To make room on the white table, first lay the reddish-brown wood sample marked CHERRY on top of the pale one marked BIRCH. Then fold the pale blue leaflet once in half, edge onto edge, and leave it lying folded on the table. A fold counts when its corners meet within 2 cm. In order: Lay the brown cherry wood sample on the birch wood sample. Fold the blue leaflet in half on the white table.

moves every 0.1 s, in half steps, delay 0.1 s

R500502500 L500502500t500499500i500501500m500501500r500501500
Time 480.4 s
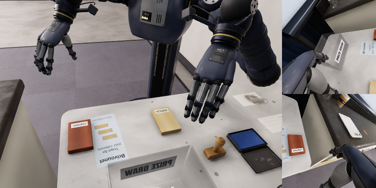C538 R440580389500600500451500413096t515488623i521606624m504606625r487607622l472604602e399537473 L541572337500600500548500587096t515512623i521394624m504394625r487393622l472396602e609576381

L487506502500504500500r500505500l500503502e498494495
L466512505500508500500t500490503i500505502m500503501e495488492
L443520509500512500500t500497501i500503501m500504500e480492486
L423528512500518500500e457508484
L412532515500522500500
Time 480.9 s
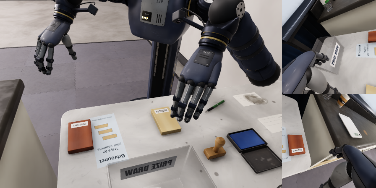C538 R440580389500600500451500413096t515488623i521606624m504606625r487607622l472604602e399537473 L529575339500600500557499582093t515507625i521399626m504398625r487398622l472399604e604576379

L406532512499522502500
L405532514499522502500
L407532515500522500500
L407532515500522500500
L405534514499522502500
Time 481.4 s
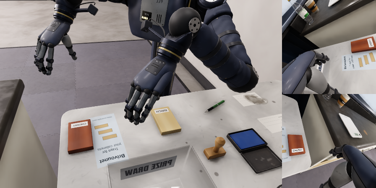C538 R440580389500600500451500413096t515488623i521606624m504606625r487607622l472604602e399537473 L504584343501600501573499569094t515508624i521399625m504398625r487398622l472399604e586580376

L405534514499522502500
L407534515499522502500
L407534515499524502500
L408536513499524502500
L414546513499524502500
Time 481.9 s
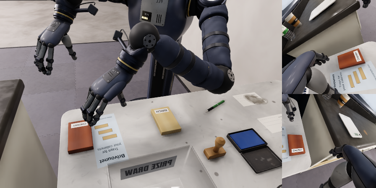C538 R440580389500600500451500413096t515488623i521606624m504606625r487607622l472604602e399537473 L478593347500600501586499551094t515508624i521399625m504398625r487398622l472399604e567582377

L421558512497524501500
L433568509498524499500
L446574508500524500500
L464568506501518503500
L480554503499512502500
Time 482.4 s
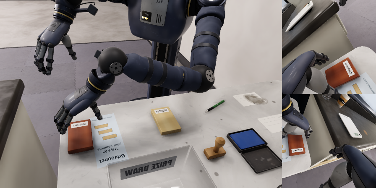C538 R440580389500600500451500413096t515488623i521606624m504606625r487607622l472604602e399537473 L461610350501600500595499531094t515508624i521399625m504398625r487398622l472399604e556585381

L491532501499508502500
L497514501
L500504500
hold
hold
L500512500
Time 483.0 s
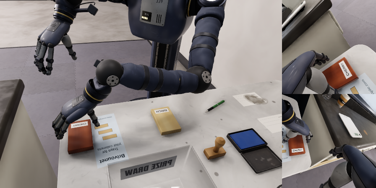C538 R440580389500600500451500413096t515488623i521606624m504606625r487607622l472604602e399537473 L460614350500600500596500528094t515508624i521399625m504398625r487398622l472399604e555587382

L498528499
L496538499
L496538499
L498528499
hold
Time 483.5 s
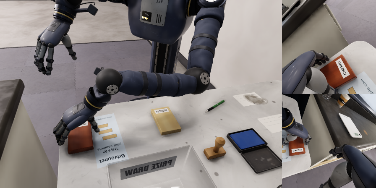C538 R440580389500600500451500413096t515488623i521606624m504606625r487607622l472604602e399537473 L459622350500600500596500528094t515508624i521399625m504398625r487398622l472399604e555589384

hold
Lt500499500i500501500m500501500r500501500
Lt500491500i500509500m500509500r500509500l501507503
Lt500488500i500512500m500512500r500512500l501509504
Lt500489500i500511500m500512500r500512500l500508504
Lt500489500i500510500m500512500r500512500l500508503
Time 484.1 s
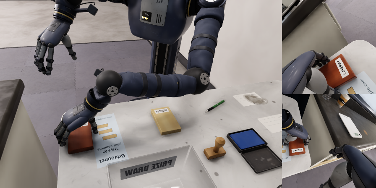C538 R440580389500600500451500413096t515488623i521606624m504606625r487607622l472604602e399537473 L459622350500600500596500528075t515498625i521409626m504408625r488408622l473406607e555589384

Lt500499500i500499500m500504500r500505500
Lt500486500i500504500m500501500r500501500
Lt500472498i500509500m500502499r500501500
Lt500465496i500515499m500505499r500503500
Lt500468497m500508499
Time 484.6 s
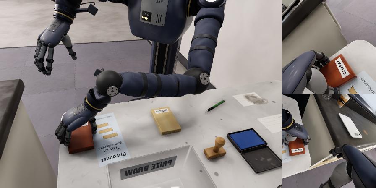C538 R440580389500600500451500413096t515488623i521606624m504606625r487607622l472604602e399537473 L459622350500600500596500528070t516495624i521410626m504410625r487410622l473414610e555589384

Lt500468496i500519499m500511499l499500499
L502488501l499500499
L502464501l500499499
L512442502
L529432508
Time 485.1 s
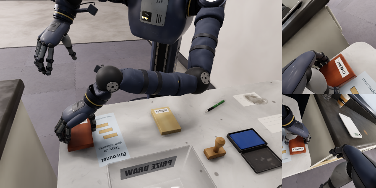C538 R440580389500600500451500413096t515488623i521606624m504606625r487607622l472604602e399537473 L461613350500600500596500528069t516495625i521411625m504410625r487410622l474418611e556587382

L556448516
L583478524
L598502529
L600508530
L600508530
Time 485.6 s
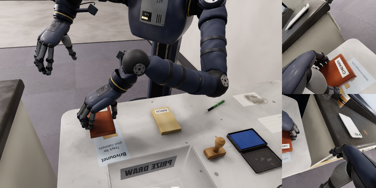C538 R440580389500600500452500413096t515488623i521606624m504606625r487607622l472604602e399537473 L481608356499600499596501528069t516495625i521411625m504410625r487410622l474418611e576591382

L600508530
L600510528
L600510528
L600508530e607480527
L598508529
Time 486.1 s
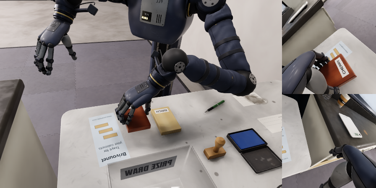C538 R440580389500600500452500413096t515488623i521606624m504606625r487607622l472604602e399537473 L509610364500600499596501528069t516495625i521411625m504410625r487410622l474417611e604590388

L597508527
L592508527
L577508524
L556506516
L531504509
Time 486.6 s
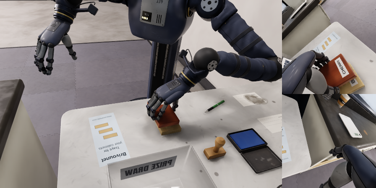C538 R440580389500600500452500413096t515488623i521606624m504606625r487607622l472604602e399537473 L531611370500600500596501528069t515495625i521411625m504410625r487410622l474417611e629579398

L511502504
hold
L500502500
hold
L500502500500502500500
L500504500
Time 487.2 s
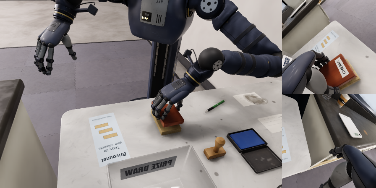C538 R440580389500600500451500413096t515488623i521606624m504606625r487607622l472604602e399537473 L532611370500600500596500528069t515495625i521411625m504410625r487410622l474417611e631577399

L500516500t499468495i499518499m501510499r501505500l499497498
L499526502
L499530502
L500526500t500477498i499513500m500507499r501503500l499498499
L502516501t500493500i500504500m500502500r500501500l500499500
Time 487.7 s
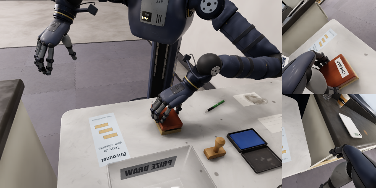C538 R440580389500600500452500413096t515488623i521606624m504606625r487607622l472604602e399537473 L532617370500600500596500527070t515495624i521411625m504410625r488410622l474418611e631579400

Lt500501500i500499500m500499500r500499500
Lt500502500i500497500m500498500r500498500l500496499
Lt500503500i500496500m500496500r500496500l500496499
Lt500504500i500496500m500495500r500495500l500495499
Lt500508500i500494500m500493500r500493500l499491497
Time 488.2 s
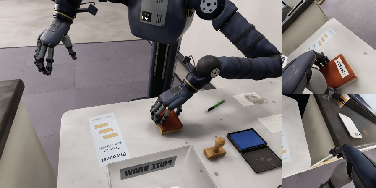C538 R440580389500600500451500413096t515488623i521606624m504606625r487607622l472604602e399537473 L532618371500600500596500527080t515500624i521406625m504405625r488405622l474414610e631579401

Lt500506500m500495500l499492497
Ll499493497
Ll499493497
hold
Ll499494498
Ll499494498
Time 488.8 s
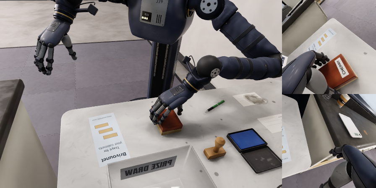C538 R440580389500600500451500413096t515488623i521606624m504606625r487607622l472604602e399537473 L532618371500600500596500527089t514505624i521402625m504401625r488401622l473407608e631579401

Lt501499500l499494498
hold
hold
hold
L500504500
hold
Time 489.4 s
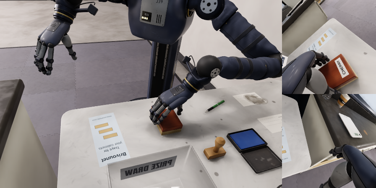C538 R440580389500600500451500413096t515488623i521606624m504606625r487607622l472604602e399537473 L532618371500600500596500527088t515504624i521402625m504401625r488401622l472403606e631579401

hold
R501504503t500501500i500499500m500499500r500499500 L500498500
R509510505494494500500t500509501i500491501m500491500r500491500l500493504 L498478499
R518520509487488500500t500511501i500487501m500488500r500488500l500491505 L494458493t500494500i500505500m500504500r500504500l500504502
R527530512484484498500t500515501i500486501m500488500r500488500l501491504 L473464469501498498500t500487500i500513500m500512500r500512500l500512503
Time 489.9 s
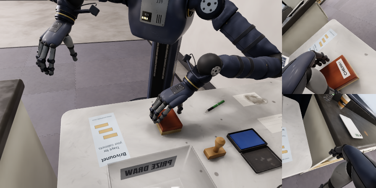C538 R442582390500600496455496411087t515496624i521597625m504599625r488599622l472599605e398539475 L532613370500600500596500527086t515503624i521403625m504402625r488402622l472404606e630578399

R535536515479480499500t500513500i500488500m500488500r500488500l501490504 L450480439501496496500t500487500m500512500r500512500l500511503
R539542514475476497500t500513500i500489500m500488500r500488500l500492503 L436492419501494496500t500494500i500510500m500512500r500511500l500505501
R541544515475476497500t500513500i500489500m500488500r500488500l500487502 L433498416501494496500t500495500m500505500r500505500l500499499
R543542518475476497500t500513500i500488500m500488500r500488500l500487500 L432500418499494497500i500502500m500501500r500503500l499498498
R542538520475476497500t500510500i500489500m500488500r500488500l500490499 L435502421499494497500t500488500i500505500m500501500
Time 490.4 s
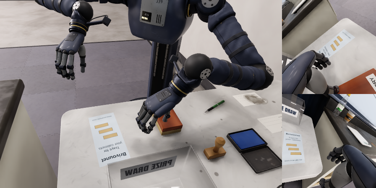C538 R453592393505597475475476406049t515515624i521578626m504580625r488580622l473581610e396549483 L515610350503600501595497532059t515490624i521417625m504416625r488416622l473416611e606586386

R532532516479480499500t500502500i500498500m500499500r500494500l500495499 L454508440t500497500i500502500r500501500
R522524510485486499500t501511498i500494499m500497499r500495500l500496500 L473514464498498499500t500501500i501500500m500502500
R521520508488490498500t500499500i500499500m500499500r500498500 L483516477498496499500i500498500
R523520506490488498500t501509498i500492499m500494499e508558524 L483516477
R523518506490488498500t500497500i500501500m500499500e520602537 L486516480500498500500
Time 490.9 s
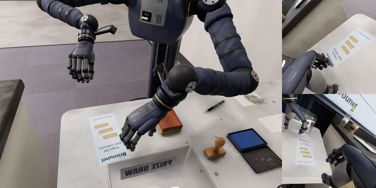C538 R461598395510592462488463408034t515523624i521570625m504573625r488572622l472574609e397560490 L507612339505600502594495535056t515488624i521418625m504418625r488417622l472415609e594586381

R517516506490490498500t500509499i500495499m500498500e537624545 L493516491
R509514505492494499500t499497501i500503500e547620547 L496514499
R509516505494494500500e551602542 L500514500
R509518505494494500500i500503501e552586538 L503516499
R509516505492494499500e547568534 L501516498
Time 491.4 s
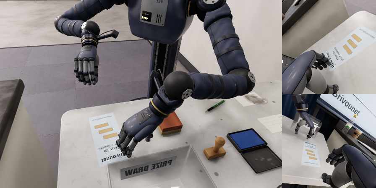C538 R464601397514589457495457410033t515523624i521571625m504571625r488572622l472574609e409589501 L506616338505600502594495535056t515488624i521418625m504418625r488417622l472415609e593587382

R511516506492494499500e540552530 L500514500
R520522509487490500500e549554539 L499510502
R532534512479482499500e560556556 L500506500
R537542516475478499500e550538561
R539544516475476499500e528516551
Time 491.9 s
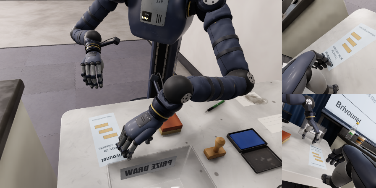C538 R471608399521581446506444418033t515523624i521571626m504571625r488572622l472574609e422603514 L506618337505600502594495535056t515488624i521418625m504418625r488417622l472415609e593588382

R533542510477478498500e512502532
R524542504482482498500
R518544498488486498500
R513546494492490499500
R508544490492494499500
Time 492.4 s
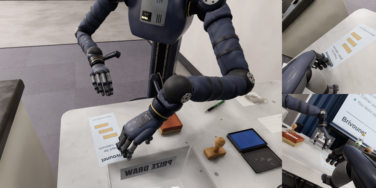C538 R477619399531572438518432429033t515523624i521571626m504571625r488572622l472574609e424603518 L506618337505600502594495535056t515488624i521418625m504418625r488417622l472415609e593588382

R504542489494494500500
R503530491
R499514496
hold
hold
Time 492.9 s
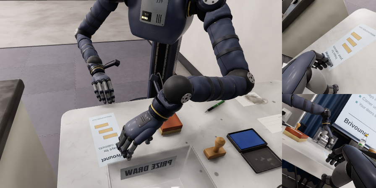C538 R478625397532570437520430432033t515523624i521571626m504571625r488572622l472574609e424604516 L506618337505600502594495535056t515488624i521418625m504418625r488417622l472415609e593588382

L500504500
R500504500 L500514500
R500506500498500499500 L499524502
L499528502
L501526504
L503516522500502500500
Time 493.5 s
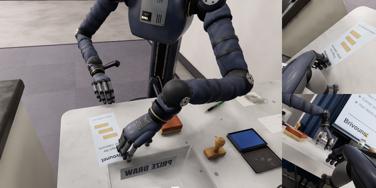C538 R478626397533570436519429432033t515523624i521571626m504571625r488572622l472574609e425604516 L506622338505600502594495535056t515488624i521418625m504418625r488417622l472415609e593590384

L504508542501504498500
L505508555501506498500
L505508562501506498500i501500500
L506508564501506498500
L506508564503506499500
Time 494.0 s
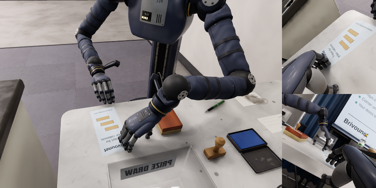C538 R478626397533570436519429432033t515523624i521571626m504571625r488572622l472574609e425604516 L506623350504600501595496531056t515489624i521417625m504418625r488417622l472415609e599592387

L505508557503506499500
L504508546
L503508527501504496500
Lm500499501
R500504500
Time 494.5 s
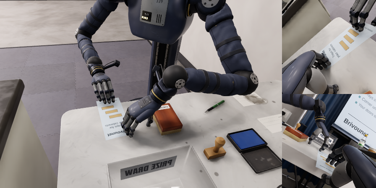C538 R478626397533570436519429432033t515523624i521571626m504571625r488572622l472574609e425604516 L507623361504600500596496527056t515489624i521417625m504418625r488417622l472415609e602593390

L501508503503500499500i501501501
hold
hold
hold
R500504500
hold
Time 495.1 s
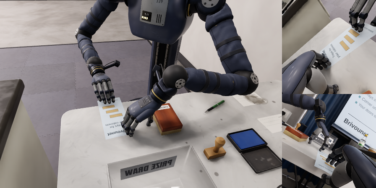C538 R478626398533570436519429432033t515523624i521571626m504571625r488572622l472574609e425604517 L507623361504600501596496528056t515489624i521418626m504418626r488417622l472415609e602593390

hold
Li500500499
Lm500499500
R499502497t500504500i500494500m500496500r500495500l500495500
hold
R498500499t500504500i500494499m500496500r500495500l500495500
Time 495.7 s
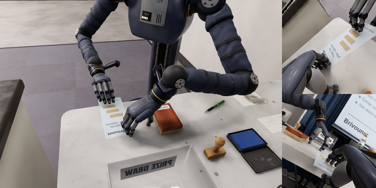C538 R478626397533570436519429432030t515524624i521568626m504569625r488569622l472571609e425604516 L507623361504600501596496528056t515489624i521418625m504417625r488417622l472415609e602593390

R498500499500498500500t500504500i500494499m500496500r500495500l500495500
R499500497i500495500m500496500r500495500l500495500
R497500497t500503500m500496500r500495500l500495500 Li500500501
R496498499t500504500i500496500m500495500r500495500l500495500
R496498499502498501500i500495500m500496500r500495500l500495500
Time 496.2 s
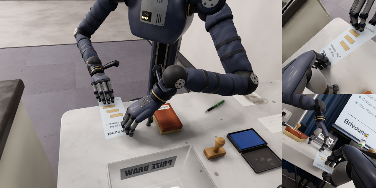C538 R478625397533570436520429432016t515530624i521560625m504563625r488561622l472563609e423603516 L507623361504600501596496528056t515489624i521418626m504417625r488417622l472415609e602593390

R497498497t500504500i500495500m500495500r500494500l500495500 Lm501500501
R497500497500498500500t500504500i500495500m500495500r500494500l500495500
R499498497t500504500i500495500m500495500r500494500l500495500
R497498497500498500500t500504500i500495500m500495500r500494500l500495500
Rt500504500i500494499m500495500r500494500l501495500
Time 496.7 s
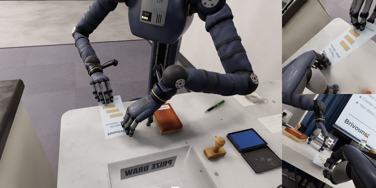C538 R477624397534570437521429433004t515536624i521553626m504556625r488553622l472556609e421601514 L507623361504600501596496528056t515489624i521418626m504418626r488417622l472415609e602593390

R498502499t500504500i500494499m500495500r500495500l501495500
Rt500505500m500495500l501495500 Li500499499m500499500
Rt500505500m500495500l500497500
Rt500507500m500496500
Rt500508499
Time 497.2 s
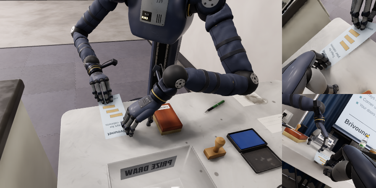C538 R477624396534570438522429433000t515538625i521550626m504550626r487547622l473549609e420601514 L507623361504600501596496528056t515489624i521418625m504418625r488417622l472415609e602593390

Rt500506498i499497499
Rt501509497i499495498m500496498
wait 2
Li500500501
R501500498504500501500
R501496496511500504500
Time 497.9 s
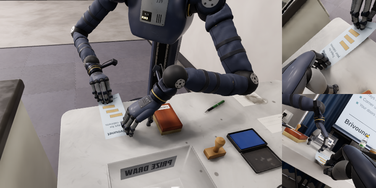C538 R477624396534571438522430432000t514539626i521550625m503549627r487547622l472549609e420601513 L507623361504600501596496528056t515489624i521418626m504417625r488417622l472415609e602593390

R501490492521500506500
R502486488529500508500
R505482487534500510500
R505482487536500511500
R504482484536500511500
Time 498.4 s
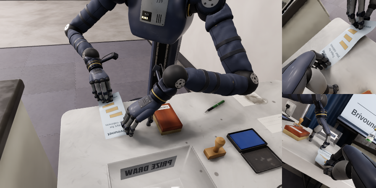C538 R477620395529586457526450417000t515539625i521550625m503549626r487547622l472549609e413594500 L507623361504600501596496528056t515489624i521418626m504418625r488417622l472415609e602593390

R504482482536500513500 Li500500499
R506482483536500513500
R506482483536500511500
R505482481536500511500 Lm500500501
R506482479536500511500e515472414 Li500500501
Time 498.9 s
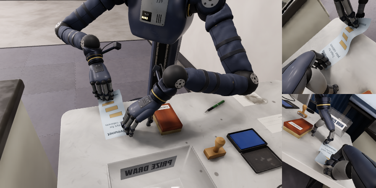C538 R478616391519598488529483406000t515539625i521550626m503549626r487547622l472549609e411586478 L507623361504600501596496528056t515489624i521418625m504418625r488417622l472415609e602593390

R506482477536500513500e521472414
R507480475536500513500
R508480473536500511500
R508482471534500510500
R510482466534500512500
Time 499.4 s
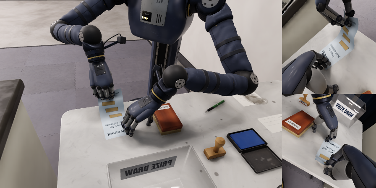C538 R480609385507597525529522407000t515539625i521550626m503549626r487547622l472549609e418577455 L507623361504600501596496527056t515489624i521418626m504418625r488417622l472415609e602593390

R513482460536500513500
R515484454536500513500 Lm500499500
R519486447534500510500e569440421 Li500500499
R520494439531500509500e581438425
R521508431523500508500e593446432
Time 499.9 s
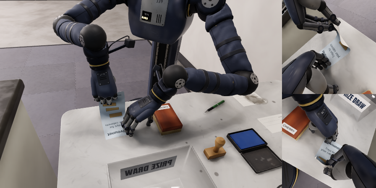C538 R484605375499585553526551418000t515540625i521550626m503549626r487547622l472549609e437563433 L507623361504600501596496527056t515489624i521418625m504418625r488417622l472415609e602593390

R519522437515500505500e593460444 L504502501t500498500i500501500r500506500l500506500
R513528452507500505500e570470466 L506486502501496498500t500491499i500504500m500502500
R507526469e543480482 L511468504501488498500t501482498i500509500m500505500
R502516484e517488495 L520456509500478500500t501477496i500512499m500508499r500503500l500503500
R499506496e502498501 L521460518500470500500t499505501i500499501m500501501r500498500l500497500
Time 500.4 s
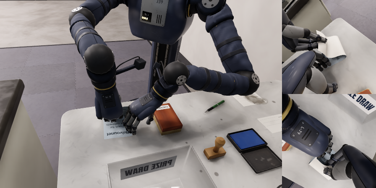C538 R487609362495578562524561425000t515540625i521550626m503549626r487547622l472549609e453555424 L509618362505600502594495533040t516477623i521424625m504420625r488423622l472421609e604591389

Re497500501 L510476531501466498500t499513502m500499501
L496490541501464498500i500493501m500497500
L487498548500464500500
L483500551500464500500
L481500553500464500500
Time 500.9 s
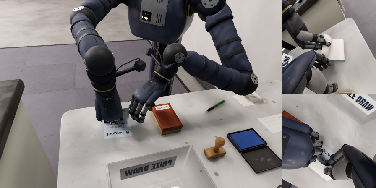C538 R487609362495579561524560424000t515540625i521550626m503549626r487547622l472549609e453555424 L510613372504600503578495562050t515485625i521421626m504420625r488421622l472418609e600596392

L481502553500464500500
L481502553501464498500
L480502548501464498500
L477500540500464500500
L471500532500464500500e430510498
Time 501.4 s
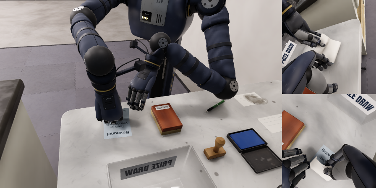C538 R487609362495579561524560424000t515540625i521550626m503549626r487547622l472549609e453555425 L504612386502600504549495587050t515485625i521421626m504420625r488420622l472418609e584604396

L465500521500468500500e442468455
L462500510501470498500e453410408
L461500496503468499500e447382400
L458500487503464499500e436390423
L450498484502462501500e428410452
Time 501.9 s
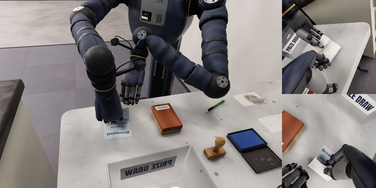C538 R487610362495579561524560424000t515540625i521550626m503549626r487547622l472549609e453556425 L493612388501600505520495598050t515485625i521421626m504420625r488420622l472418609e568584377

L447498483500462500500e427424471
L449498483500464500500e429438485
L453498483500468500500e436450494
L462498486500474500500e451466499
L473498492500482500500e467480503
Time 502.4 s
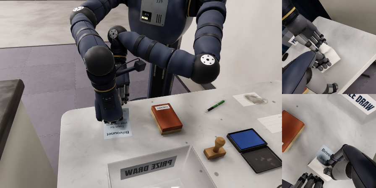C538 R487609362495579561524560424000t515540625i521550626m503549626r487547622l472549609e453556425 L481611384500600505488495599050t515485625i521421626m504420625r488420622l472418609e551569374

L486500497499490502500e482488502
hold
hold
hold
R501508496 L512516491500514500500e526484486
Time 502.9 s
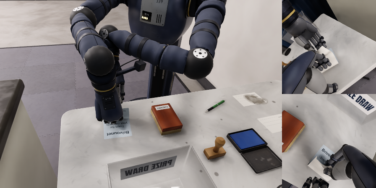C538 R487609362495579561524560424000t515540625i521550626m503549626r487547622l472549609e453555425 L479611383499600505483495598050t515485625i521421626m504420625r488420622l472418609e549567374

R501514492 L523528483500526500500e547472477
R503516491e515492495 L520530486502520501500e535470481
R503516491t501508498e513490494 L508530495e510478491
R501512492t501503498i500500499m500502499r500505500l499505500e512492496 L501530498e501492498
R498508493t501494499i500511502m500510500r500510500l499510501e511494498 L501530498
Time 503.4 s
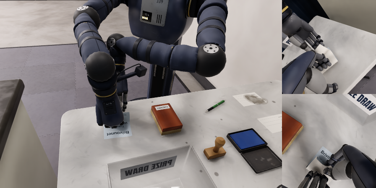C538 R488613360495579561524560424000t515540625i521551626m503549626r487548622l472550609e457555423 L482618381499600505496495600050t515485625i521421626m504420625r488420622l472418609e555562371

R499504496t500488499i500514500m501514500r500518500l499517501e504492499 L501526498
Rt500487500i500514501m501511500r500514500l500513500 L501520498
Rt500492500i500509499m501509499r500510500l501506499 L500516500
R498500499498502499500t500494500i500503499m500505499l501505499 L500514500
R500494494494504498500 L500512500m500500501
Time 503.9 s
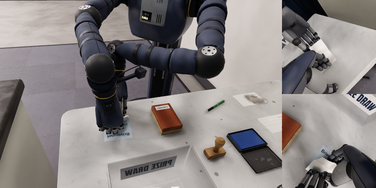C538 R488613359495579561524560423022t515529624i521566626m504565625r487566622l472566609e458554423 L482623380499600505496495600050t515485625i521421625m504421625r488420622l472418609e555564371

R501484485491508497500t500495500 L500512500501500498500
R501476479489512496500t500499500
R502474477487514495500t500501500
R503478480486512497500 L502510501m500498501
R499484485490508498500 Li500498500
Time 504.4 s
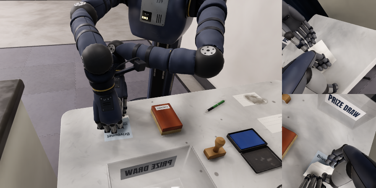C538 R489607354503586552517550415025t515527624i521566625m504566625r487567622l472569609e453551424 L482623380500600504496496600049t515486625i521422625m504422625r488420622l472418609e555564371

R499492491496504499500
hold
hold
Lm500498501
hold
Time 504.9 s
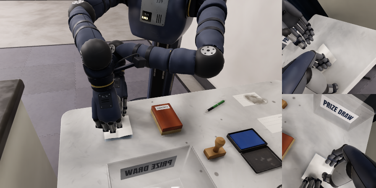C538 R489605353505586550516549414024t515527624i521566625m504566625r487567622l472569609e453551424 L482623380500600504496496600050t515486625i521421625m504421625r488420622l472418609e555564371

R498498499496500499500t500492500i500509500m500509500r500509500l500508500 L502500501m500497501
R492490497488500498500t500487500i500513500m500513500r500510500l501511500 L502480501i501498501
R482478496480502497500i500512500r500510500l501510500e445482516 L513468500i500499500m500498500
R476466496474500495500r500506500l500506500e433476525 L538472507i500501500m500501499
R474460497470500493500e430478530 L550492510
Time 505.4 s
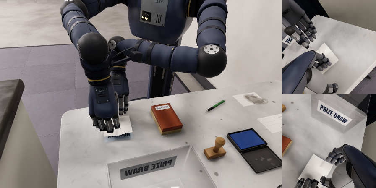C538 R485600352508593535517533407050t515515624i521579625m504579625r487578622l473581609e442548428 L488617381500600505496495600051t515486625i521420625m504419625r488420622l472418609e558562370

R475462497469500493500 L537516505
R478468496472500494500 L516530502m500501500
R482476498481500495500 L504534501
R490486498488500498500 L502528501
R496496499 L502516501
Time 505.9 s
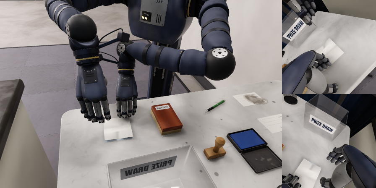C538 R481593350511598517518514403050t515514624i521579625m504579625r487579622l472581609e429546435 L491623381500600505496495600050t515486625i521421625m504421625r488420622l472418609e562565370

hold
hold
R500504500
L502506501
L502490501
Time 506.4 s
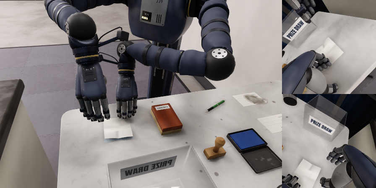C538 R481593350511598516518514403050t515514624i521579625m504579625r487579622l472581609e429546435 L491623381500600504496496600050t515486625i521421625m504421625r488420622l472418609e562565370

L505468504t500505500i500494500m500494501r500495500l500495500e501472492
L516446514t500513500i500486500m500486500r500486500l501490499e501442485
L529438526t500514500i500486500m500486500r500486500l501490499e506424483
L536436530e507416486
L536440530l500497499e508420490
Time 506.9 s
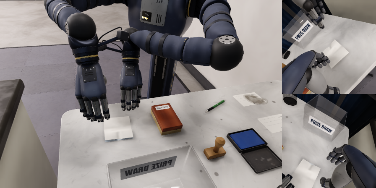C538 R481593350511598516518514403050t515514624i521579625m504579625r487579622l472581609e429546435 L497609386499600505496495600078t515499625i521406626m504407625r488406622l473407608e563550367

L528454523l499497499e505428493
L520470516r500499500e503444499
L510486508e503468499
hold
hold
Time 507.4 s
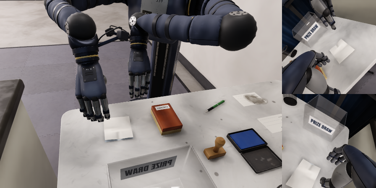C538 R481592350511598516518514403050t515514624i521579625m504579625r487579622l472581609e429545435 L501601389500600505496495600080t515501625i521406626m504406625r488405622l472404607e564539366

hold
hold
hold
hold
hold
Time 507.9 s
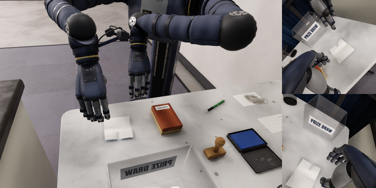C538 R481593350511598516518514403050t515514624i521579625m504579625r487579622l472581609e429545435 L501601389500600505496495600080t515501625i521406626m504406625r488405622l472404607e564539366

hold
hold
hold
hold
hold
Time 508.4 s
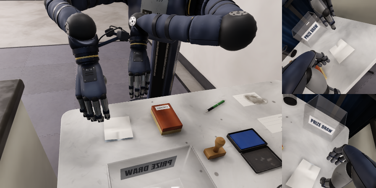C538 R481593350511598516518514403050t515514624i521579625m504579625r487579622l472581609e429545435 L501601389500600505496495600080t515501625i521406626m504406625r488405622l472404607e564539366

done
